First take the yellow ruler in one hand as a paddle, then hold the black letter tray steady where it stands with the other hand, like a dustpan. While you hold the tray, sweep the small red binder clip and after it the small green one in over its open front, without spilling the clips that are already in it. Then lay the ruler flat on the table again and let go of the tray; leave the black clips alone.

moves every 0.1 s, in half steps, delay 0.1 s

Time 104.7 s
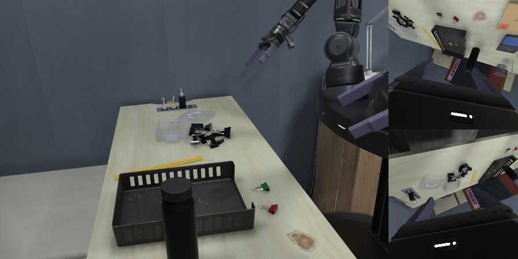C522 R559581629433559456536475410110e645489607 L573565418421555526482521404110e663489466

hold
L497500500
L491506497499500499500
L476514493496500496500
L459522491494498494500
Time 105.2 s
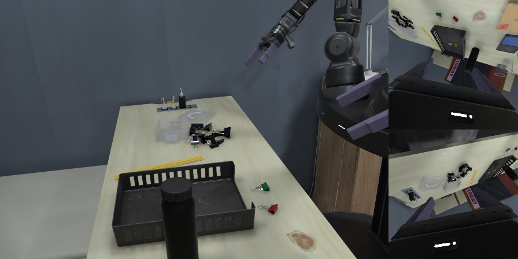C522 R559581629433559456536475410110e645489607 L571566418421556526483520404110e662489466

L443530489491498494500
L429538487487498493500
L412546490486498492500
L395552496484498493500
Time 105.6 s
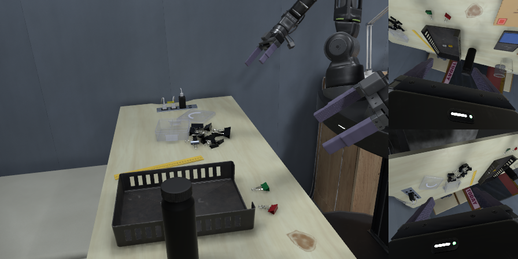C522 R559581629433559456536475410110e645489607 L557574415424562521484514402110e656490460

L381556504483496495500
L372558517483496495500
L363560534482496496500e419526466
L358562554483494500500e415534467
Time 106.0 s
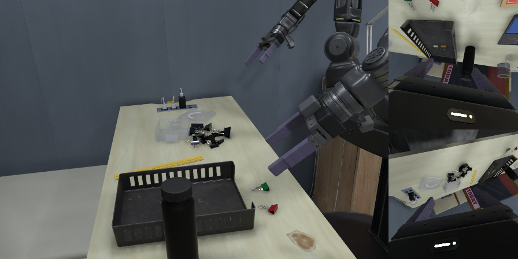C522 R559581629433559456536475410110e645489607 L530587418428568513485503401110e640493452

L358560571486492503500e411540474
L363558592487492504500e406548481
L373554608489490506500
L386550620493488507500
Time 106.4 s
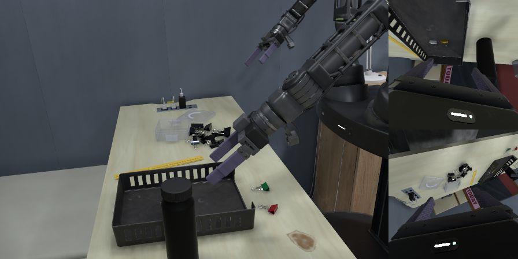C522 R559582629433560456536475410110e645489607 L500601435427568502490493401110e619503446

L400544631497486506500
L414534640500484506500e411568514
L424518647502482507500e417570522
L437504645504480507500e421568532
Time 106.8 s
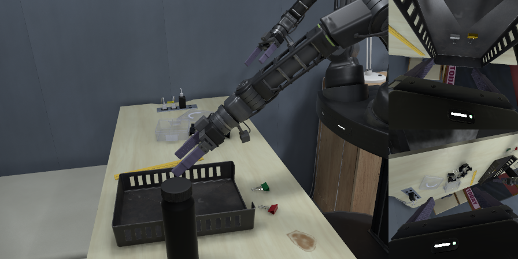C522 R559582629433560456536475410110e645489607 L478610464425565493501491400110e599516447

L451496645509480506500e427564546
L469496638510480501500e436560555
L490502627510480496500e446556559
L507508610508480491500e455552557
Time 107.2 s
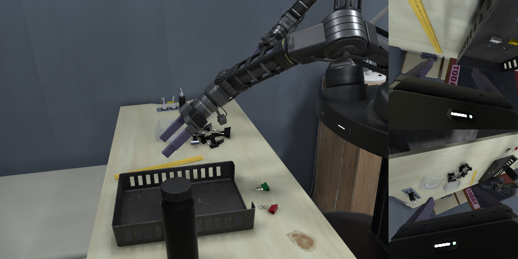C522 R559582629433560456536475410110e645489607 L469610495425565486516497401110e583530457

L520514595508482489500e464546554
L526518579507484487500e472542548
L530518563506486489500e479534541
L529516548504490490500e485526533
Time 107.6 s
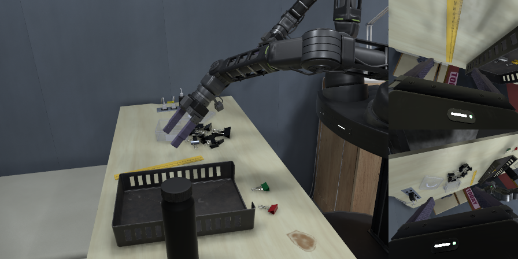C522 R559582629433560456536475410110e645489607 L473614515434573480529500404110e575540468

L523510534503494491500e489522523
L516508521501496493500
L507504510
hold
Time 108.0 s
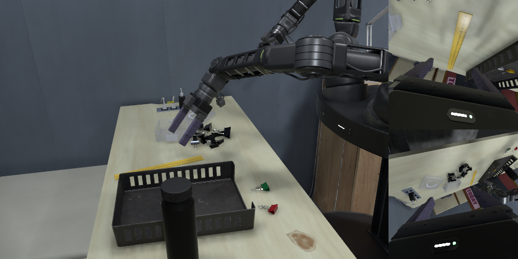C522 R559582630433559456536475410110e645489607 L477617522440577478534500406110e573545474

hold
L503498497
hold
L500502497500500500460
L489516494500500500460
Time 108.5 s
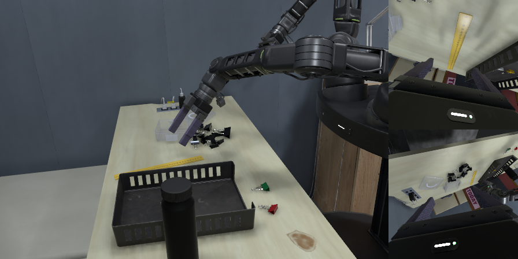C522 R559582629433559456536475410110e645489607 L477617522440577478534500406110e573545474

L476536493500500500460
L466552489500500500460
L463560489501500501462
L473558490
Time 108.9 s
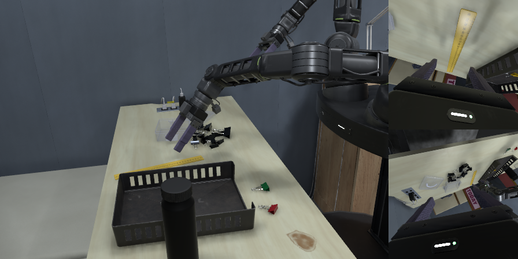C522 R559582630433560456536475410110e645489607 L472624520440577478534499406087e571551477

L486550495
L496536496
L500528497
L501520499
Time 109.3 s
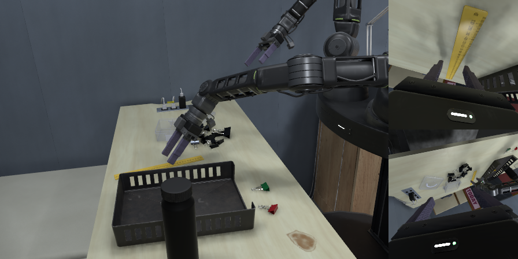C522 R559582629433559456536475410110e645489607 L468636519440577478534500406058e570558481

L503514500
L501506499
hold
hold
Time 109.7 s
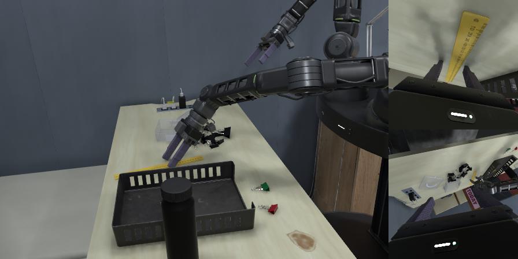C522 R559582630433559456536475410110e645489607 L468639519440577478534500406058e570560481

L501506499
L501508499
hold
L501510499
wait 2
L501506499
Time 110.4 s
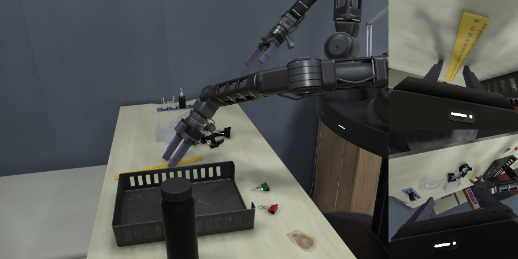C522 R559582629433559456536475410110e645489607 L468639519439576478534500406058e570560482

L501502499501500499460
L501502499500500500460
L501502499500500500460
hold
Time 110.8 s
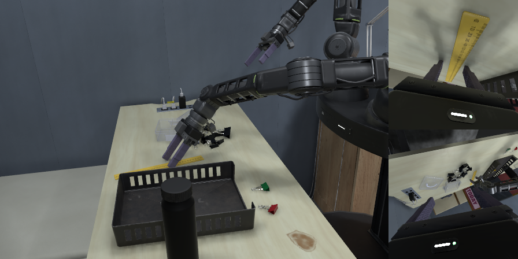C522 R559582629433559456536475410110e645489607 L468639519439576478534500406058e570560482

hold
L501502496500500500460
L501502493500500500460
L501502493500500500466
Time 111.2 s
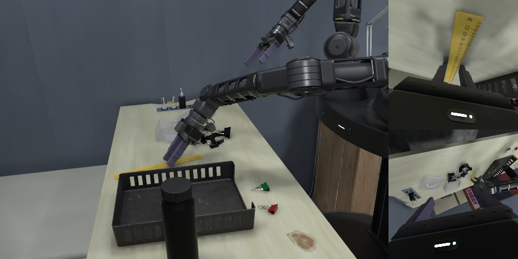C522 R559582630433559456536475410110e645489607 L468639520439576478534500406034e570560482

hold
L503502497
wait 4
L503484497
L503464497
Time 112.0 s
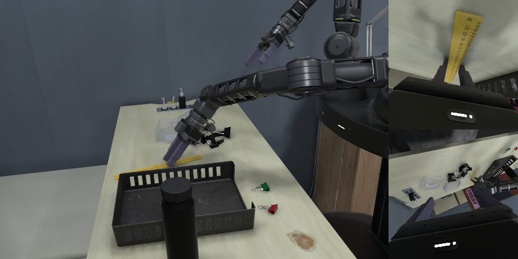C522 R559582630433559456536475410110e645489607 L468639519439576478534500406033e570560482

L503442497
L508430494
L522424483500504500500
L539428468500506500500
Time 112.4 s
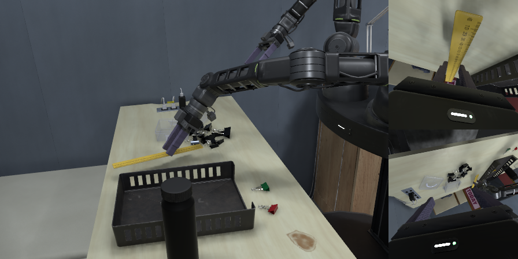C522 R559582630433559456536475410110e645489607 L469626518439576478533500406033e571553479

L556446454501508499500e529448416
L569468444501510499500e537456408
L574484438500512500500
L576490440499512499500
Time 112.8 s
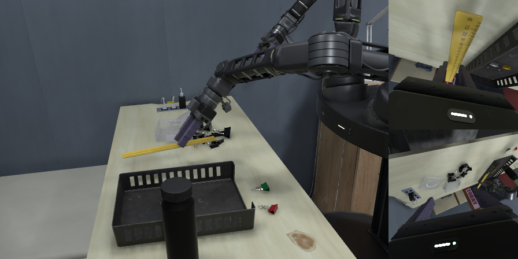C522 R559582629433559456536475410110e645489607 L482616508437576483527500404033e577542461

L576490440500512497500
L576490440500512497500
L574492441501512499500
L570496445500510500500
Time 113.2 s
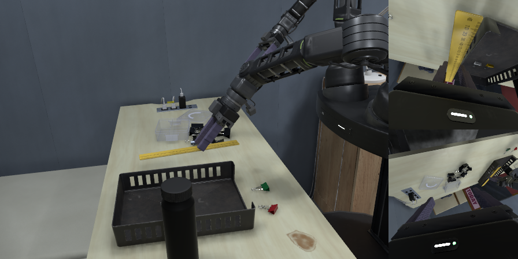C522 R559581629433559456536475410110e645489607 L498614495436576489517500402033e590531444

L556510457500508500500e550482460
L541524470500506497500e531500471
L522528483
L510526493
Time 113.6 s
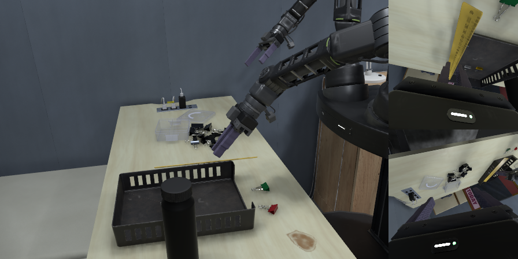C522 R559581629433559456536475410110e645489607 L508616487436577492512500401019e601527435

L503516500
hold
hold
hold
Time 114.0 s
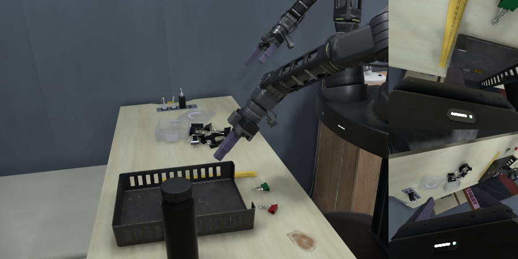C522 R559581629433560456536475410110e645489607 L509620486437577492512500401000e601529434

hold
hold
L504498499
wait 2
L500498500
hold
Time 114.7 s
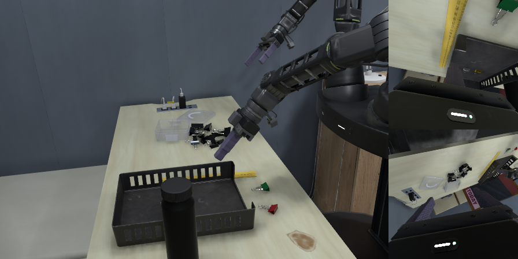C522 R559581629433559456536475410110e645489607 L510620486437577492512500401000e601528434

L504498501501500501540
L524494510501502501540
L544492521500504500540
R503498500 L561498529499504501540
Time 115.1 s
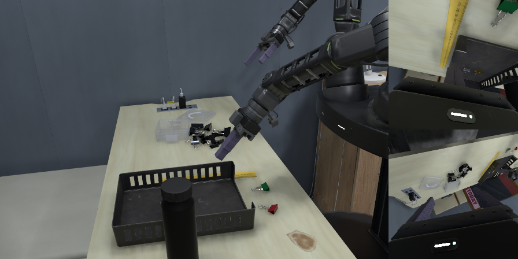C522 R559582629433560456536475410110e645489607 L511620487436577493511501401004e602528434

L567512532500504500540
L551534525500504500536
L530556515500504500500
L517564511e472554492
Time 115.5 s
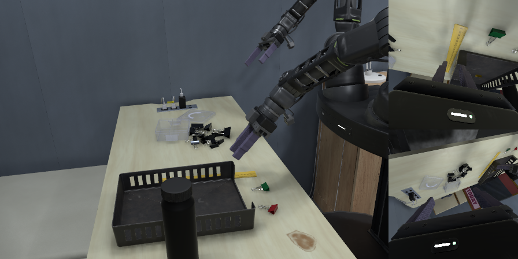C522 R559581629433559456536475410110e645489607 L524623493436576495508500400040e603527434

L511560508e473554493
L509546506e479542496
L506534506e483532500
L502522513500496500500e478528512
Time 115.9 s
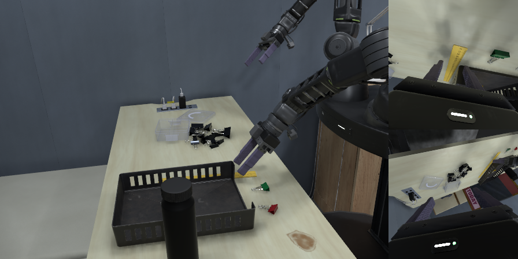C522 R559581629433560456536475410110e645489607 L526635495436577496507500400058e597538433

L497512525500492500500e471526519
L496504535500488500500
L495500542500484500500
L498500542500484500500e455508554
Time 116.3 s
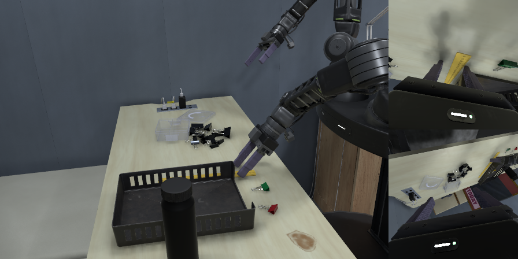C522 R559581629433560456536475410110e645489607 L526639500436577492513500401058e591543437

L499500535500488500500e464492554
L500500523500494500500e479490536
Le493498513
hold
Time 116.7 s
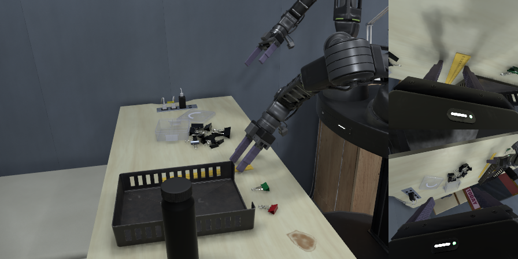C522 R559581629433559456536475410110e645489607 L525639508437576486522500402058e583543446

hold
L489494486500502500500
L471488475500504500500
L454490475
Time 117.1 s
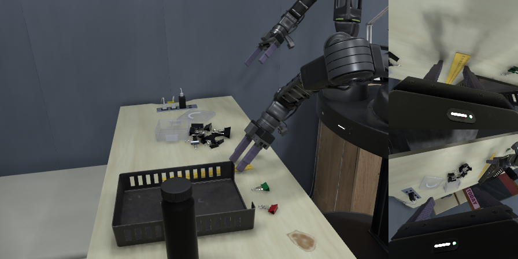C522 R559581629433559456536475410110e645489607 L524639507437577486521500402058e584543446

L445496482500502500500
L445498485
L453500488
L472504492
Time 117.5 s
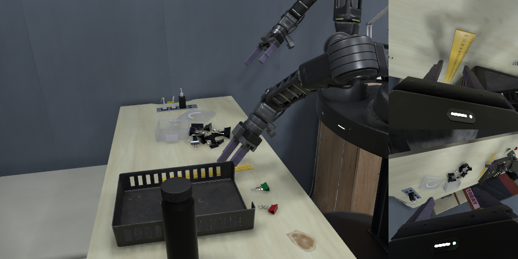C522 R559581629433560456536475410110e645489607 L513638503437577487520499402058e585542445

L487508496
L496506499
hold
hold
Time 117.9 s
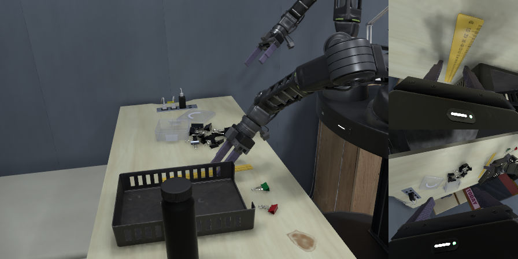C522 R559581629433559456536475410110e645489607 L508639502437577487519500402058e584544445

hold
L500502497500500500460
L500502497500500500460
L500502497500500500460
hold
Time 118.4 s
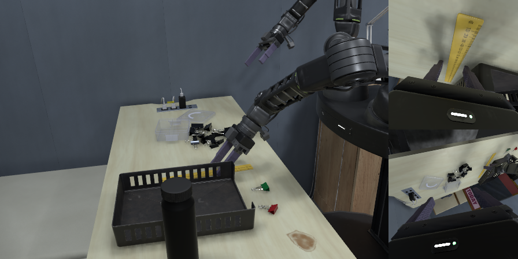C522 R559581629433559456536475410110e645489607 L508639502437577488519500402058e584544445

L501502499500498500460
L501502499500498500460
hold
hold
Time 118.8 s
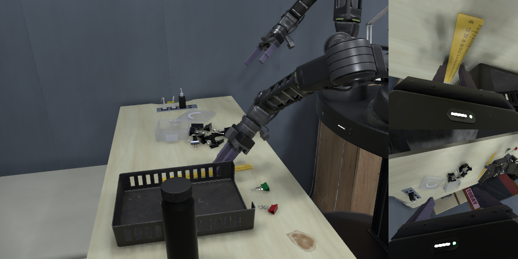C522 R559581629433559456536475410110e645489607 L508639502437577487520500402033e584544445

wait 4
L501482499
L501462499
L500440500
L500428500
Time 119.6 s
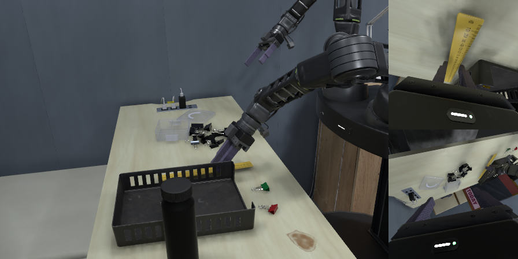C522 R559582629433560456536475410110e645489607 L508635501437577487520500402033e585541445

L503428500e523460491
L503436500
L501450499
L500466500
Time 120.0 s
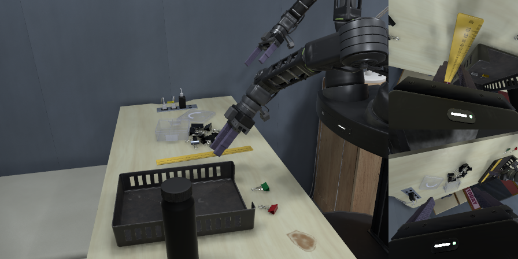C522 R559581629433559456536475410110e645489607 L508621501437577487520500402033e590532444

L501482499
hold
hold
hold
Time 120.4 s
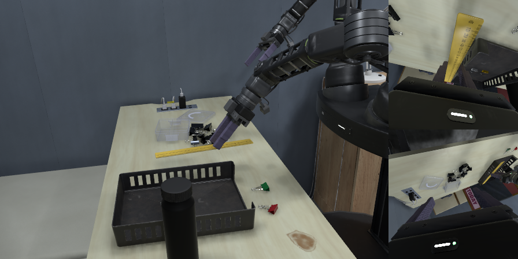C522 R559581629433559456536475410110e645489607 L508616501437577487520500402033e591529444

L503498486500502500500
L504498470500506500500
L505498455501508501500
L505498446501508501500
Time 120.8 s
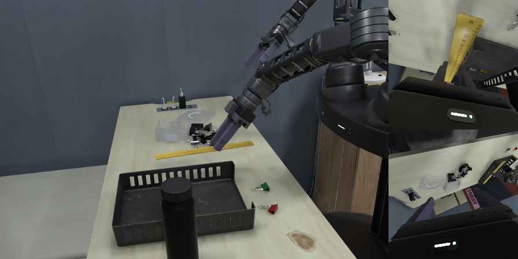C522 R559581629433559456536475410110e645489607 L508616497437577489517500401033e593528442

L506504450500508500500
L507510459500506500500
L504516473
L503518486
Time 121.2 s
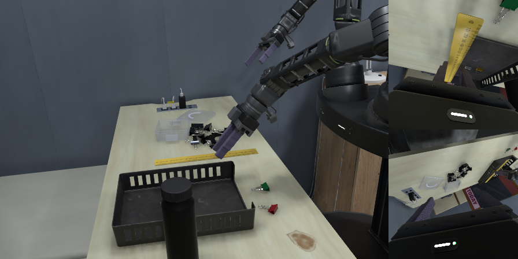C522 R559581629433559456536475410110e645489607 L509618487436577492512500401033e601526436

hold
L501502499
hold
hold
L508508500500502500508
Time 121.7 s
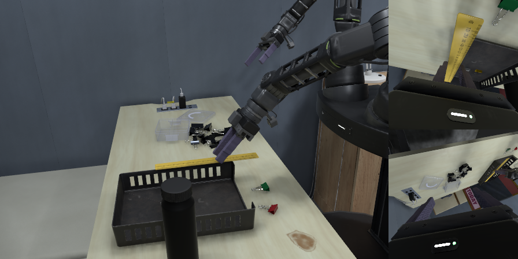C522 R559581629433560456536475410110e645489607 L509620486436577492512500401033e601527435

L513518501500504500500
L508522500
L503520500
L503520500
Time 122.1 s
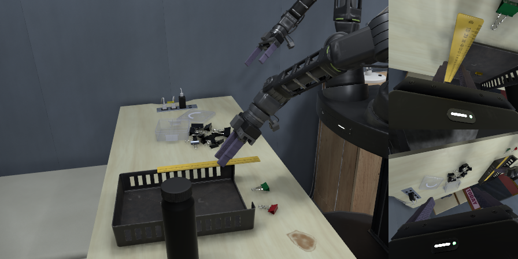C522 R559581629433559456536475410110e645489607 L511623486436576493510500401034e601529434

L503524500e493522493
L501518499
hold
hold
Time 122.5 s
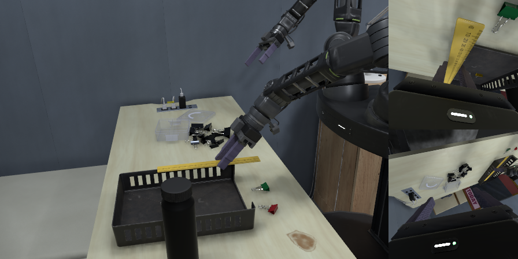C522 R559581629433559456536475410110e645489607 L511625487436576494510500401034e600531433

L503510497499500499490
hold
hold
L504506499
L506490500
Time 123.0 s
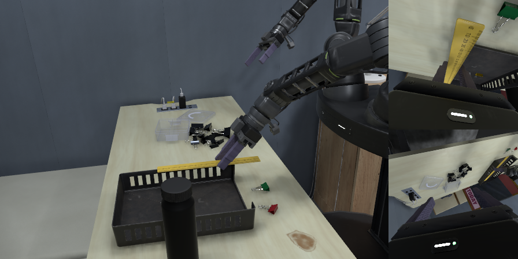C522 R559581629433559456536475410110e645489607 L511625487435576493510500401034e600532433

L508470500
L510448501
L511440500
L508450500
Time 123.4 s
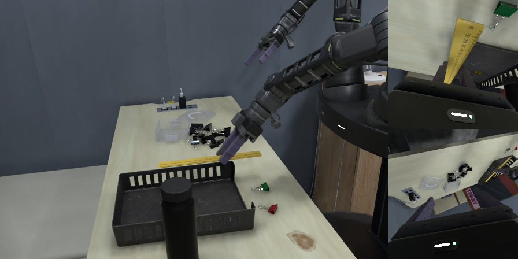C522 R559581629433560456536475410110e645489607 L512620487436577493510500401033e603526434

L507464501
L504480501
hold
hold
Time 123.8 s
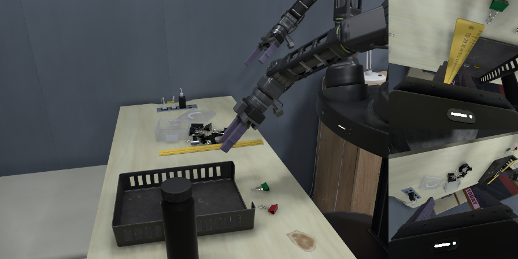C522 R559581629433559456536475410110e645489607 L513612487436577493510500401033e607520436

L501500499
R500500497501500501460 L503496497
R486506483507494504460 L510478493500502500500
R468512466514488505460 L517456486497504500500
R453520448523482508500 L521440476489514497500e557450508
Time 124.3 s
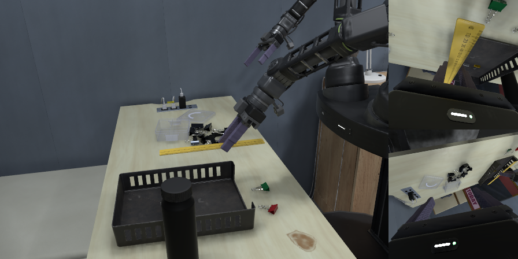C522 R558582628433560456538477410110e645489607 L514610486436577493510500400033e609518436

R441524437528476511460 L524432467479528496500e569442515
R435526429531474511460 L522440463470538493500e567446520
R433526429533474512460 L517454466465544493500
R433528426534472514465 L512464467462546493500
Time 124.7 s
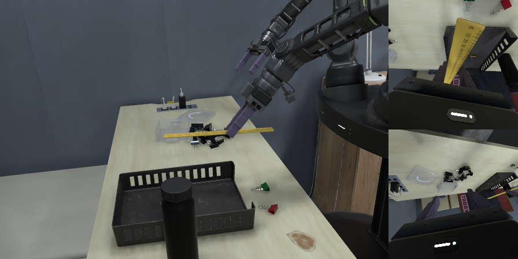C522 R545587615436564457554498416075e642489609 L519597480437577494491485402033e622506439

R433528426534470514500 L511468469463546492500
R434526424536470512500 L512472470463546492500
R435524423536470512500 L512476470463548492500e530490504
R437524422534470514500 L511478469465548493500e527496498
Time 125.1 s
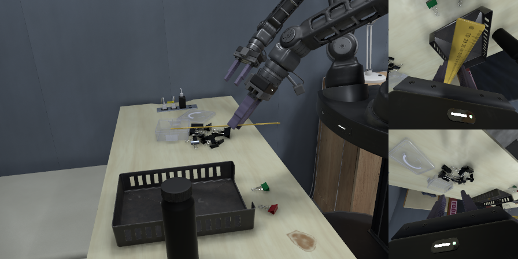C522 R530594599440569460571523433040e632490613 L521590473439579494457460419033e631500443

R438524420534468514500 L512482467465548493500e525496497
R441522420537466514500 L512484470465548493500e523500494
R444520417537462514500 L512484470465548493500e520508486
R448518413537460514500 L512486470465550493500
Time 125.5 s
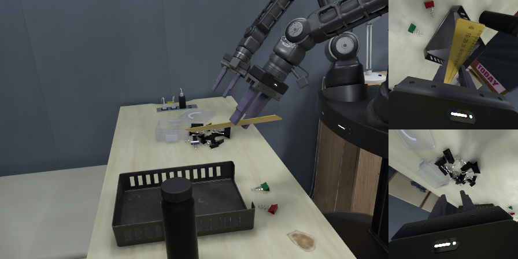C522 R516600581443574464581544461040e617493613 L523586466441581494430446453033e637500442

R451516410538458512500 L514490469465550493500
R455514409540456514500 L514492469465550493500
R462512407540454514500 L511492469465548493500
R469510408538454512500 L511494472466548492500
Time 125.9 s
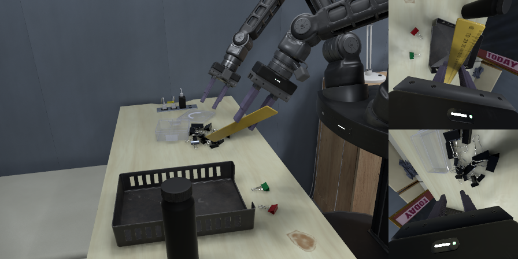C522 R505604562447578468582557503040e602495602 L526583459443582494418443498033e641504436

R473508410538452509500 L514498472466550492500
R481506411537452508500 L512502470467550493500
R489502411535452509500 L512504470467550493500
R496500412534450508500 L512504473467550493500
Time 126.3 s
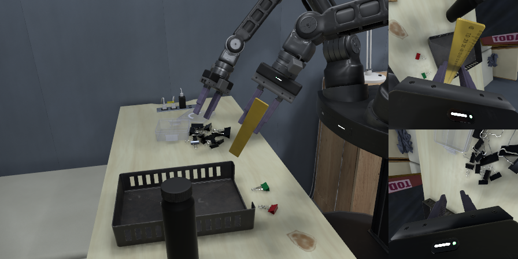C522 R499607541452583473568555548040e594497581 L528583453446584494423453542033e644510429

R502498415534448508500 L512506473467550493500
R507494415533448507500 L511508472467550493500
R514492414531448505500 L512510470469550492500
R522490415531448505500 L512510473470550493500
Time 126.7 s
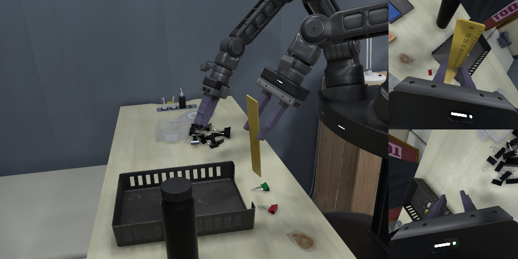C522 R498607522457587477539541583040e593501566 L530585446448585494444471578033e646516424

R523490416531448505500 L511510474470548493500
R513500415528452505500 L511510477473542493500
R498516417523460508500 L510508481479534496500
R481538428514474511500 L506506489484524496500
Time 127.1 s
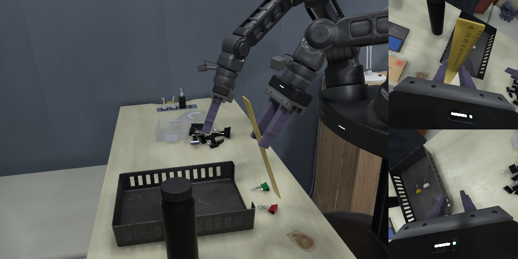C522 R502606502462591482502520598040e592506554 L533588440450586494475493597033e647521420

R467550442506488514500 L504502493489516497500
R466544461500498511500
R474530478497500509500
R487514493 L503498503500500500500
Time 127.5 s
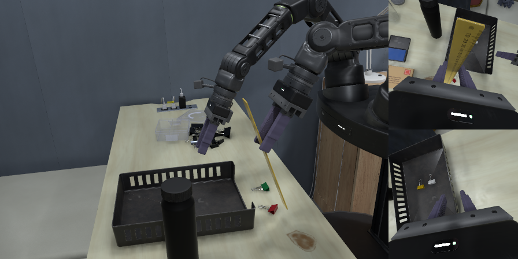C522 R496615489457589485488512599040e588517543 L533589437451587493488501599033e648523420

L503498503
hold
R501498501
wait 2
R501496504 L501498504
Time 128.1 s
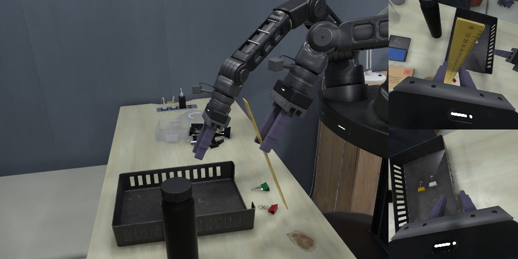C522 R494617487455588484488512599040e587519542 L533589437451587493488501599033e648523420

hold
L501496504
L501496504500502500500
hold
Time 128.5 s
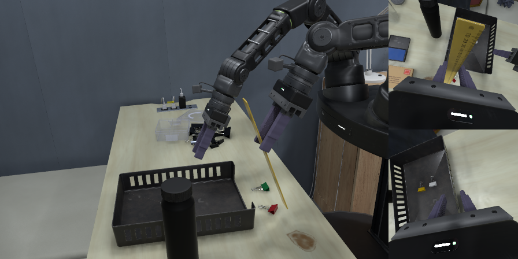C522 R494617488455588483488512598040e587519542 L533589438451587493488501599033e648523420

hold
R500512500
R499526499
R496534496
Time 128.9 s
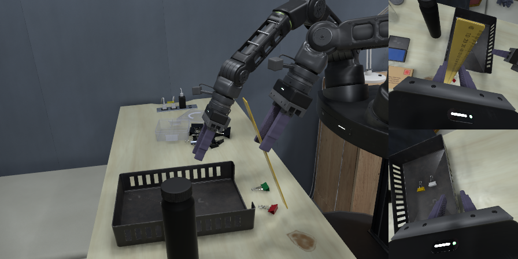C522 R494619487455588484488512599040e587520542 L533589438451587493489501599033e648523420

R494534497
R496530499
R499522499
R500512500
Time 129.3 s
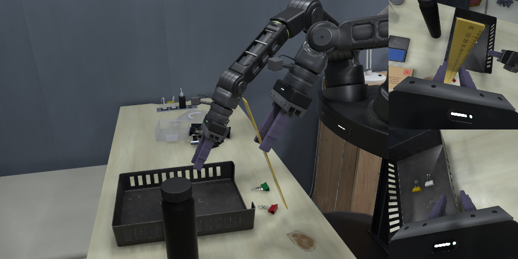C522 R493626486455588484488512599040e585525540 L533589438451587493489501599033e648523420

hold
hold
R501498501500500500460
hold
hold
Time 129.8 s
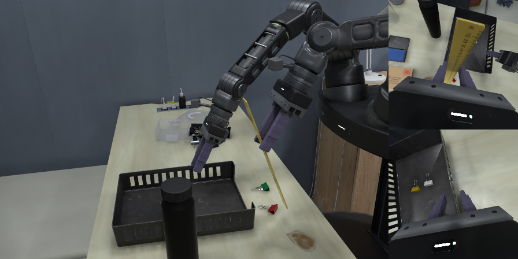C522 R493628486455588484488512599040e584526539 L533589438451587493489501599033e648523420

hold
hold
hold
hold
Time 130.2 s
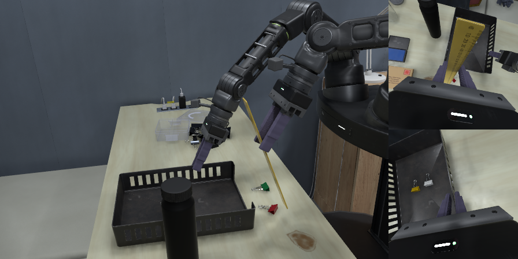C522 R493628486455588484488512599008e584526539 L533589438451587493489501599033e648523420

hold
R501498501499500501500 L501500501
L501514501
L503526503
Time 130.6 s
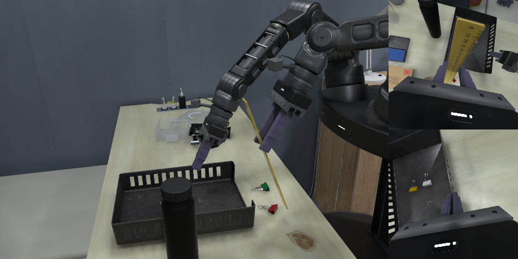C522 R493628487455588485488511599003e585526539 L533589438451587493489501599033e648523419

L503526503e497500500
L501520501
L503516503
L503512503
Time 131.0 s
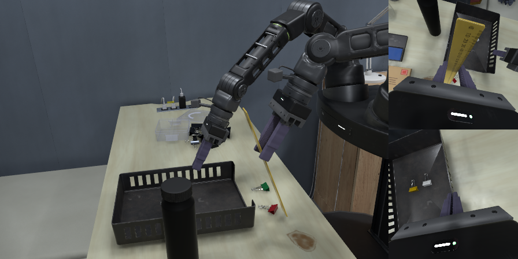C522 R493628487455588485488511599003e585526539 L533595438451587493489501599033e647523419

hold
L501500501
hold
hold
L501502501
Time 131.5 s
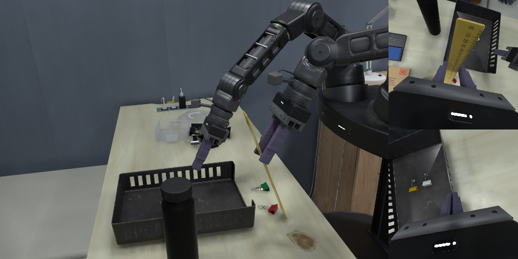C522 R493628486455588485488511599003e585526539 L533597438451587494489501599033e647524419

L501506501
hold
L503502503
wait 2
R501496499500500500500
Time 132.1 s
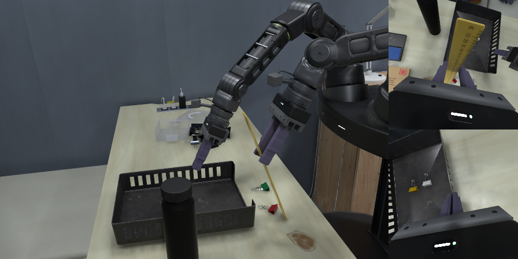C522 R493628486455588485488511599003e585526538 L533597438451587493489501599033e647524419

hold
R501496501501500501500
R500496503501500501500
R501496501501500501500
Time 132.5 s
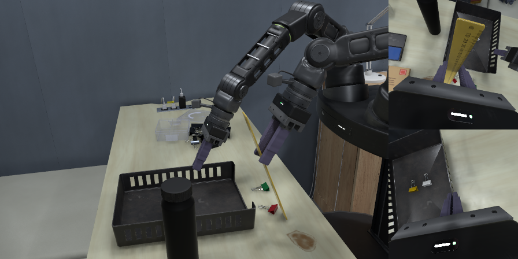C522 R493628486454588488488508599003e586527537 L533597438451587493489501599033e647524419

R501496501500500500500
R501496501500500500500
hold
hold
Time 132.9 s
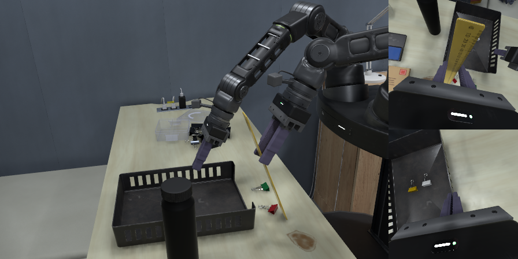C522 R493628486454588489488506599003e586528536 L533597438451587493489501599033e647524419

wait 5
L499498516
L493494527500500503500
L489494534
L489496534500500503500
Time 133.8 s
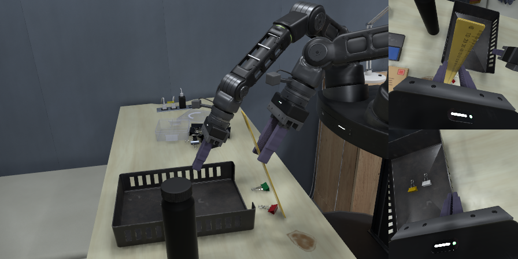C522 R493628486454588489488506599003e586528536 L532597441450587494489501599033e646523419

L486496534500500503500
L485496530500500503500
L485496527500500503500
L486496523500500503500
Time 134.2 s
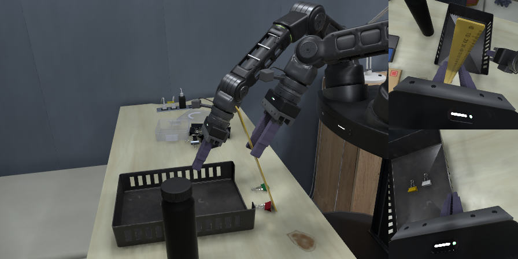C522 R493628486454588489488506599003e586528536 L529597447449586493489501599033e641522421

L495496514
L500496506499500501500
hold
hold
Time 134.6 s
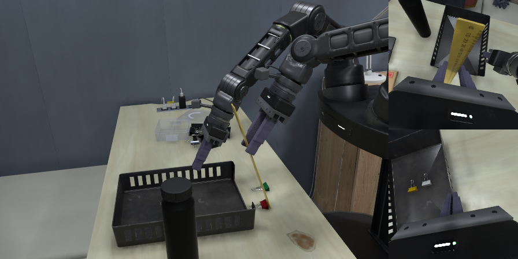C522 R493627486454588489488506599003e586528536 L527596450448585493489501599033e638521421

R501496501 L499498504500500503500
L493496504499500504500
L484496502
L477496500
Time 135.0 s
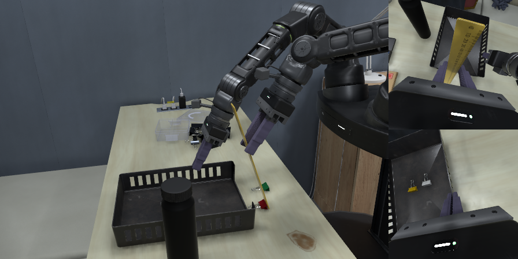C522 R493627486454588489488506599003e586528536 L526596450446584493489501599033e638521421

L482492502
L487486502
L489480500
L486478500500500506500
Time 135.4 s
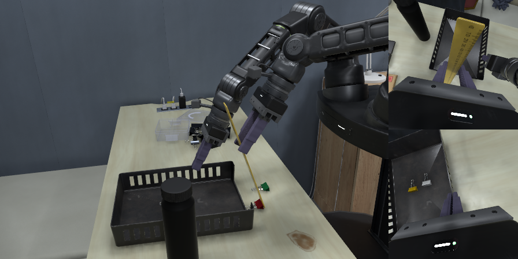C522 R492627486454588490489506599003e586528536 L522595450448585493489502599033e634522422

L482478499
L479478499
L475478497
L472482498
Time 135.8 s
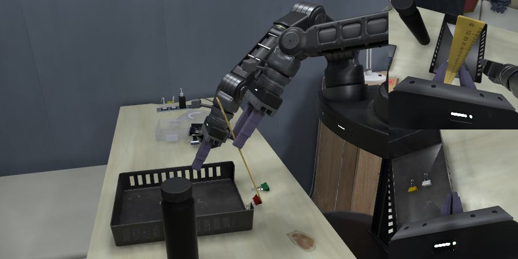C522 R492627486454588490489506599003e586528536 L518591450447584493489501599033e632522422

L469486498
L465488499
L463492498
L465496496
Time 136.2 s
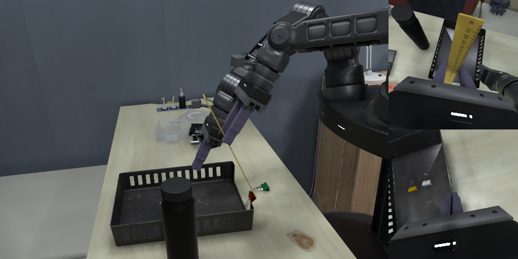C522 R492627486454588490489506599003e586528536 L511588449447584493489501599033e626523423

L465498496
L463500498
L466500498
L470500499
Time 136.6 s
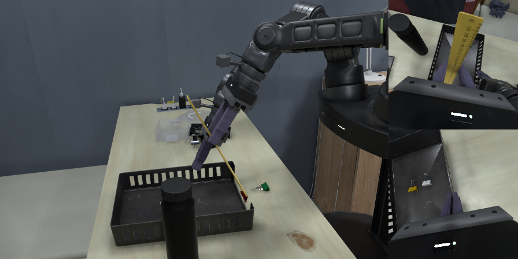C522 R492627486454588490489506599003e586528536 L504587448447584493489501599033e619526424

L483498500
hold
hold
hold
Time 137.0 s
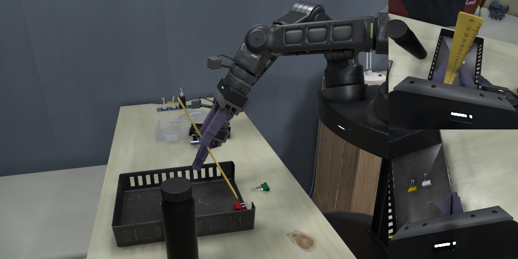C522 R493627486454588489488506599003e586528536 L499588447446584493489501599033e616528425

L521496504499500504500
L545496505499500510500e549486487
L569494509499500513500e578476483
L582496510499500516500e595466492
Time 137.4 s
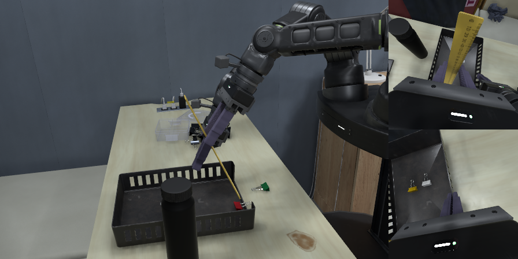C522 R492627486454588489488506599003e586528536 L503587448442581492488502599033e622525423

L581502512499500516500e591468499
L568510510499502513500e574482499
L538524507500502508500
L510534504500500503500
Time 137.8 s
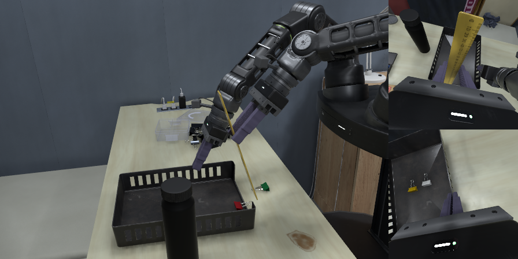C522 R493627486454588489488506599003e586528536 L520588449433574491489501599033e641519422

L487524502
L470504499
L463496498
L460494498
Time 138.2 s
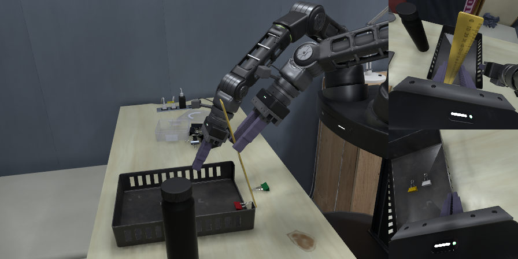C522 R492627486454588489488506599003e586528536 L517593449433573492489501599033e638521422

L459494496
L459496496e462524496
L460498498
L469496498
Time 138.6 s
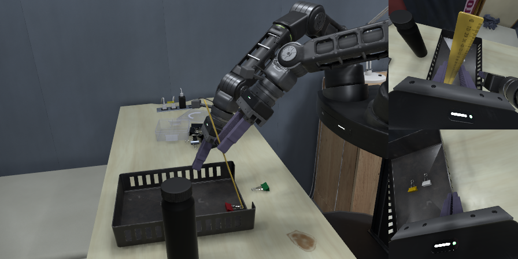C522 R493627486454588489488506599003e586528536 L508593448433574492489501599033e630524421

L493478502
L521460510
L555464523e545466508
L578482537500498500500e557464511
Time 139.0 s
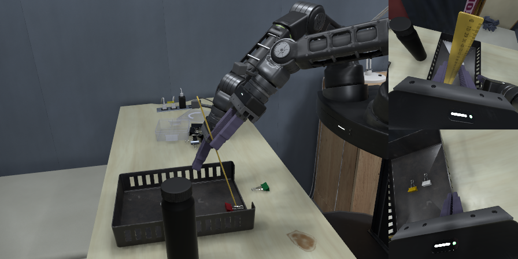C522 R492627486454588489488506599003e586528536 L506589448433573491489501599033e629523422

L585496547501490499500e547458521
L581504554501480496500e526456528
L569510553501472493500e495460534
L553512549501466493500e471464536
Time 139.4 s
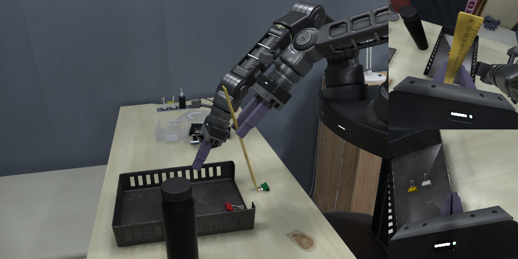C522 R493627486454588489488506599003e586528536 L523587457434574487481501598033e639514426

L543512545501464493500
L537510542501468493500
L530508532501474496500
L523504522500482497500
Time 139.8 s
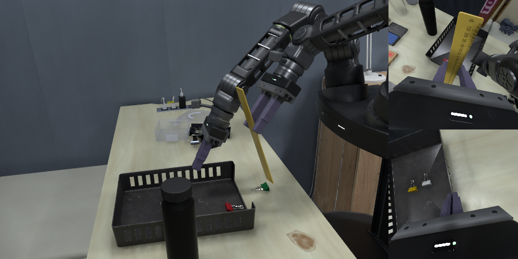C522 R492627486454588489488506599003e586528536 L532590466442577473459501591033e631507435

L513500513501490499500
hold
L501500501500500500500
L500498503
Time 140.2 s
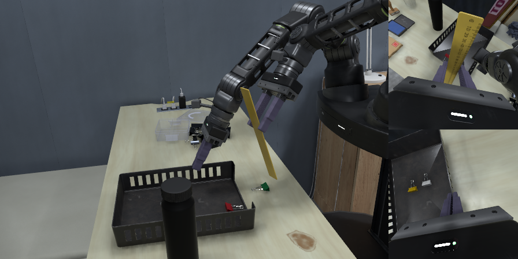C522 R493627486454588489488506599003e586528536 L536591470446578467449501586033e628506437

hold
L501500501
L501516501
L499532501
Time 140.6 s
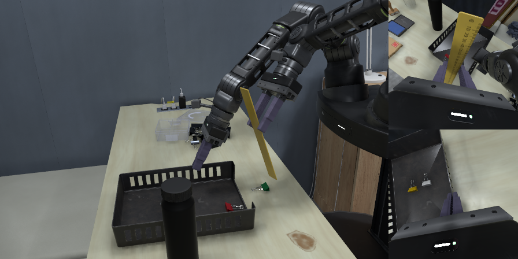C522 R493627486454588489488506599003e586528536 L535591470446578467449501586033e627506437

L491528492
L483514480499500501500
L476502476497500506500
L470496479497502506500
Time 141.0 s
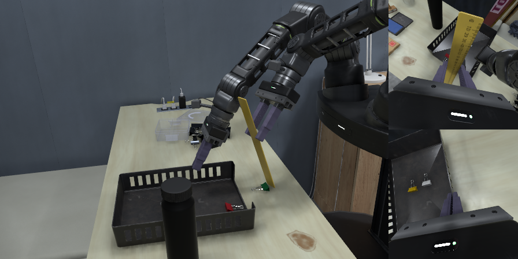C522 R493627486454588489488506599003e586528536 L533597467446578467449501586033e624509435

L476496488497510503500e503512489
L482496499497522503500e517508486
L489496506499530504500
L490496510499534504500
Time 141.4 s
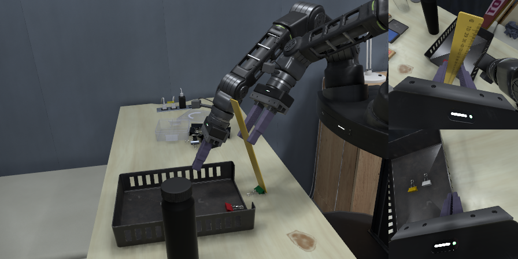C522 R492628486454588489488506599003e586528536 L527596464442576470456502590033e625511433

L492496511499534501500
L492498511500532500500
L494498509501526501500
L497496509500518503500e514508489
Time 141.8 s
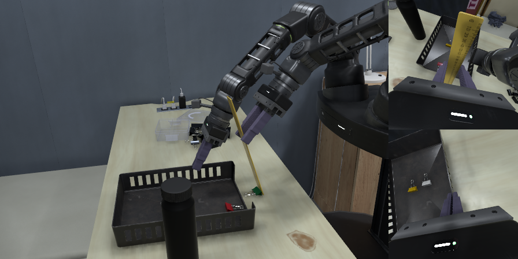C522 R493627486454588489488506599003e586528536 L525596466435575486480502598033e632510431

L500498506499510501500
hold
L501498501
hold
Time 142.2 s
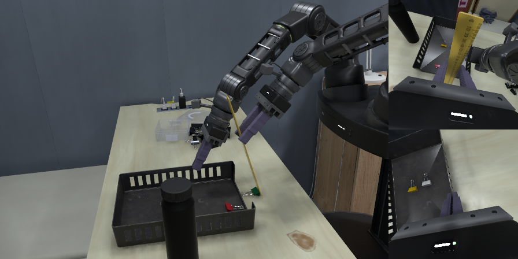C522 R493627486454588489488506599003e586528536 L524596467434574492489501599033e634511430

hold
L501496501500500503500
L500496503
L490498502500500503500
L479498499
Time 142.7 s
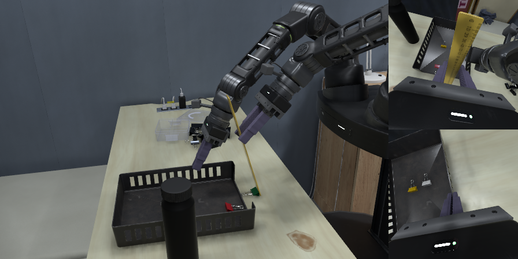C522 R493627486454588489488506599003e586528536 L524596467433574492489501599033e634511430

L482492499
L486484500
L489480500
L486476500
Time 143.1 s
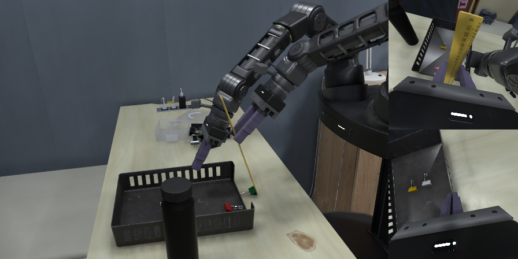C522 R492627486454588489489506599003e586528536 L521595466434574492489501599033e632512430

L482476499
L477476500
L476478499
L472480498e482514493
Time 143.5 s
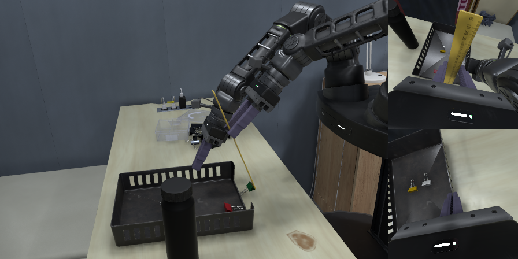C522 R492627486454588489489506599003e586528536 L517591466433574492489501599033e630511431

L467486496e476520490
L467490499
R501496501 L467492499
L466494498
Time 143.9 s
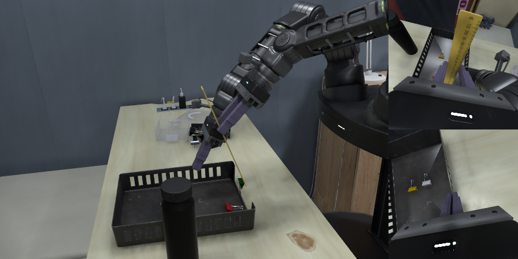C522 R493627486454588489488506599003e586528536 L509588465432573492489501599033e626514430

L466496498
L466498498
L466500498
L470498499
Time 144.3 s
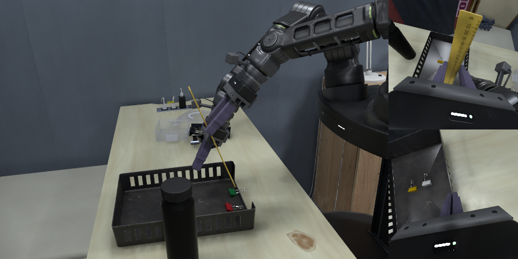C522 R493627486454588489488506599003e586528536 L501587464433573492489501599033e619518429

L483498500
hold
hold
hold
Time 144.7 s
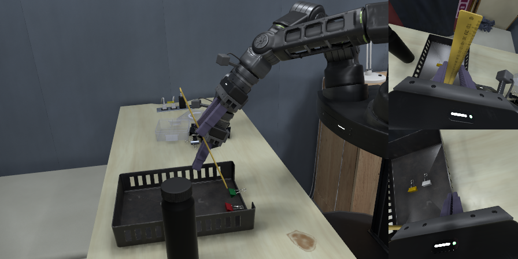C522 R493627486454588489488506599003e586528536 L497588464432573492489501599033e616520430

L523496505499500501500e516496496
L547494506499500504500e535482495
L569494509499500507500e558464501
L584496512499500507500e569456509
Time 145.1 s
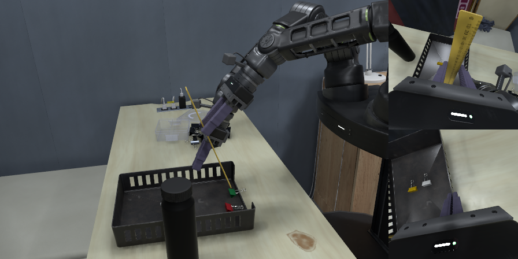C522 R492627486454588489488506599003e586528536 L502587464431572491489501599033e620518429

L579502513500500506500e564462512
L565512511500500503500e547476509
L537526508500500503500
L510534504
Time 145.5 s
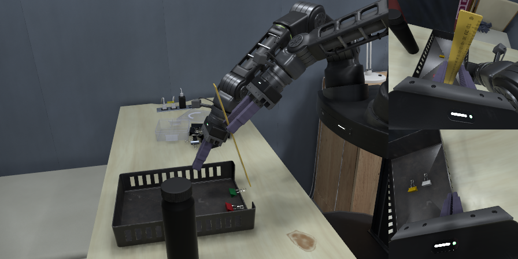C522 R493627486454588489488506599003e586528536 L518588466428569491489501599033e634509431

L487522502
L472504498
L463496498
L459494496e466522492
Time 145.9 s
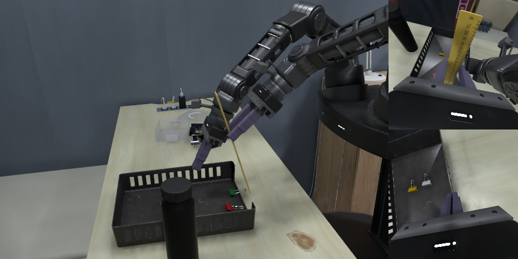C522 R493627486454588489488506599003e586528536 L516593466427568491488501599033e630513429

L458494495e466526492
L459496496e466524495
L463498498e469522498
L469496498
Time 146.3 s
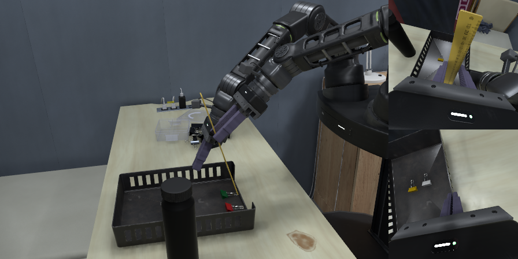C522 R493628486454588489488506599003e586528536 L506593465428568491489501599033e623518428

L489480497
L514464497
L541458495
L555464492e560458513
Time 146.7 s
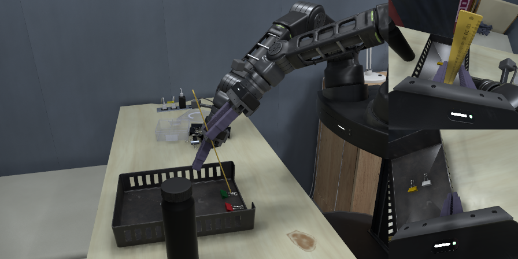C522 R492627486454588489488506599003e586528536 L503589464427568491489501599033e622517429

L549474495e552468512
L537484497
L518492498
hold
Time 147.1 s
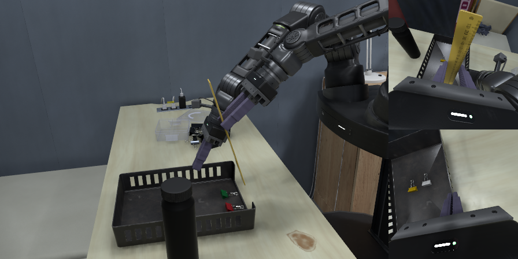C522 R493627486454588489488506599003e586528536 L513583462427568491489501599033e634509432

hold
L503498503
L507496501
L521492493499500501500
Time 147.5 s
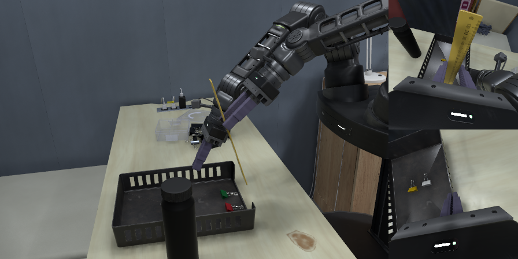C522 R493627486454588489488506599003e586528536 L514583462427568491489501599033e635508432

L541488481500498503500
L562488471504494501500e571490502
L576494462508488500500e580514483
L575506464517474494500e563522478
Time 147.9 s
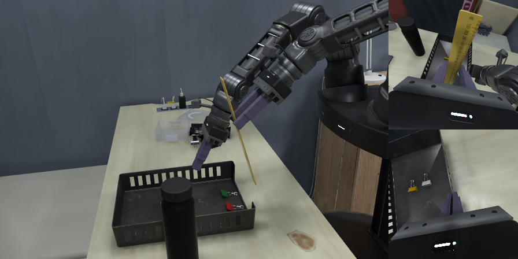C522 R493627486454588489488506599003e586528536 L522581458427567490487500599033e645505434

L565520474524464487500e534514488
L551532485528458480500e503498503
L537538494529454478500
L530540498532454478500
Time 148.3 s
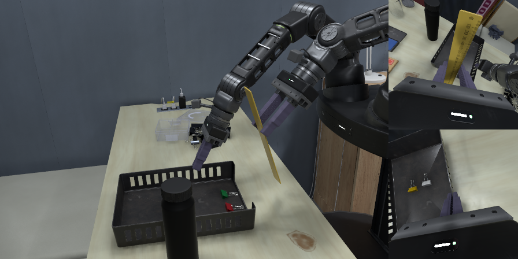C522 R493627486454588489488506599003e586528536 L536586451436575485462486592033e654508431

L527540501532456478500
L527540501531456477500
L527538504531456477500
L526538505532454478500
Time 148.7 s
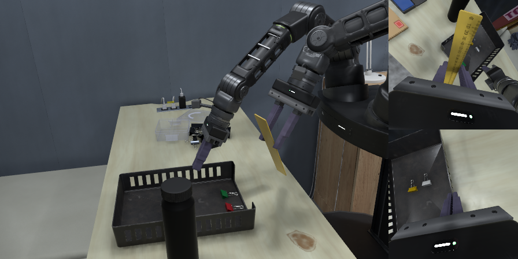C522 R493627486454588489488506599003e586528536 L542595451455588486431476568033e647505434

L526538505532454478500
L526538505532456478500
L526538505532456478500
L524536507531456480500
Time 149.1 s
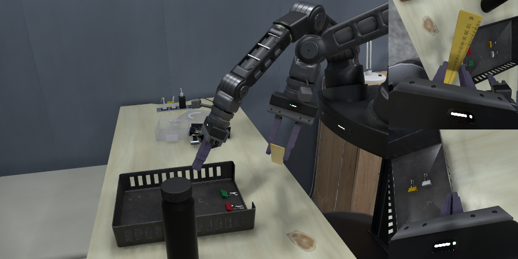C522 R493627486454588489488506599003e586528536 L547604451474596496409477533033e641508431

L523536508531456480500
L523540508532458478500
L520546511534460480500
L513558521531466485500
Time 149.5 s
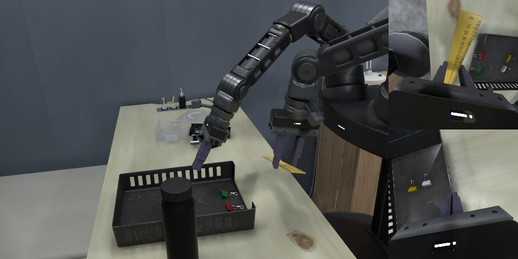C522 R493627486454588489488506599003e586528536 L552613453489598514401489496033e637516425

L506570528528476491500
L499568527520488497500
L495560523513496501500
L497548517507498504500
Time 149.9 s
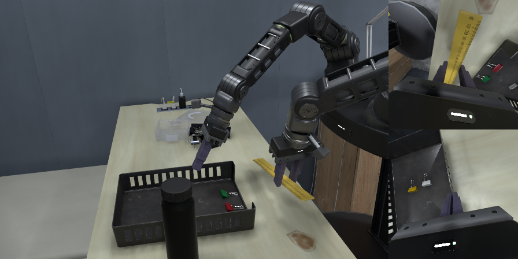C522 R493627486454588489488506599003e586528536 L553628457493594533403501477033e633529418

L500538508504500504500
L501532504504500501500
L501528501
L501516501501500501500
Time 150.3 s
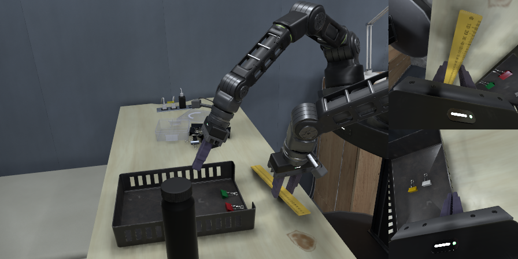C522 R493627486454588489488506599003e586528536 L552636460491592537403500476033e632536415

hold
hold
hold
L501500501497500500527
hold
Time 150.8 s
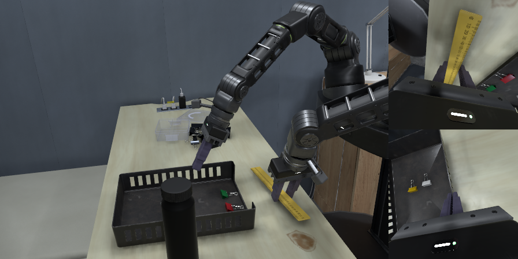C522 R493627486454588489488506599003e586528536 L552639460491592539403500476033e632538414

hold
L501498501
hold
hold
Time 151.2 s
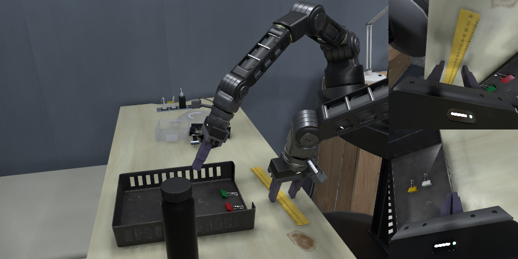C522 R493627486454588489488506599003e586528536 L552640460491592538403500476049e632538414

L501498501
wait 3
R501496501497500500537 L501496501
L503478500
L503458497
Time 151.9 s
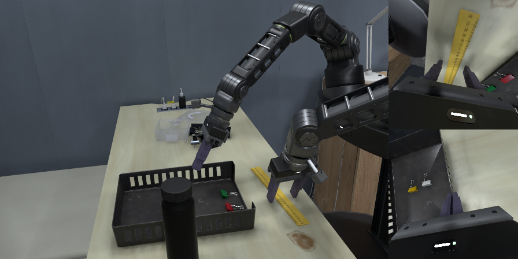C522 R493627486454588489488506599003e586528536 L552639459491592538403500476060e632538414

L503434494
L504416496
L504408493
R503496503 L504404490
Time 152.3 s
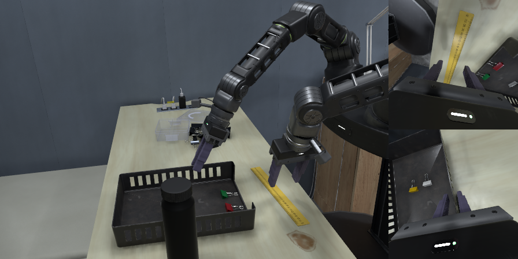C522 R493627486454588488488507599029e586528537 L553624458490592538403500476060e636531416

R506480503 L504408490
R509460503 L504416490
R513436504 L504434493
R516418507 L503454497
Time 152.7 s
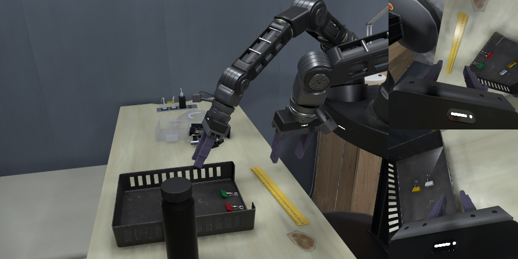C522 R494621486454588488488507599040e587525538 L553605455490592538403499476060e641522420

R520408508 L501476499
R521406507
R521412507 L501496501
R521418507
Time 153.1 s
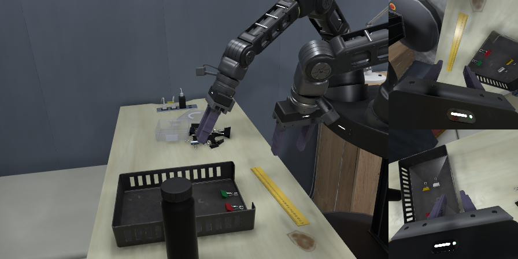C522 R498601487454588488488508599040e593514542 L553601455491592538403500476060e642520421

R516436507
R511456506
R506478503 L501500501
hold
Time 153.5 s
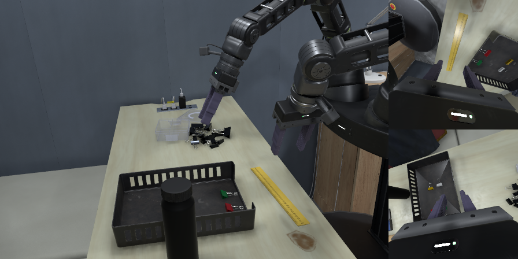C522 R501589488454588488488508599040e597508546 L553600455491592538403500476060e642520421

hold
hold
hold
hold
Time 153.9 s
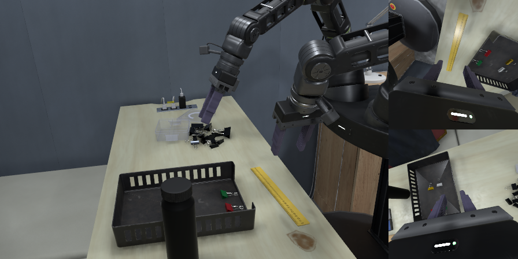C522 R501589488454588488488507599040e597507546 L553601455491592538403500476060e642521421

hold
hold
hold
hold
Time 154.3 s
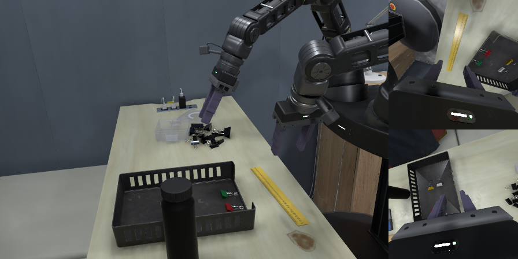C522 R501589488454588488488507599040e597507546 L553601455491592538403500476060e642520421

done
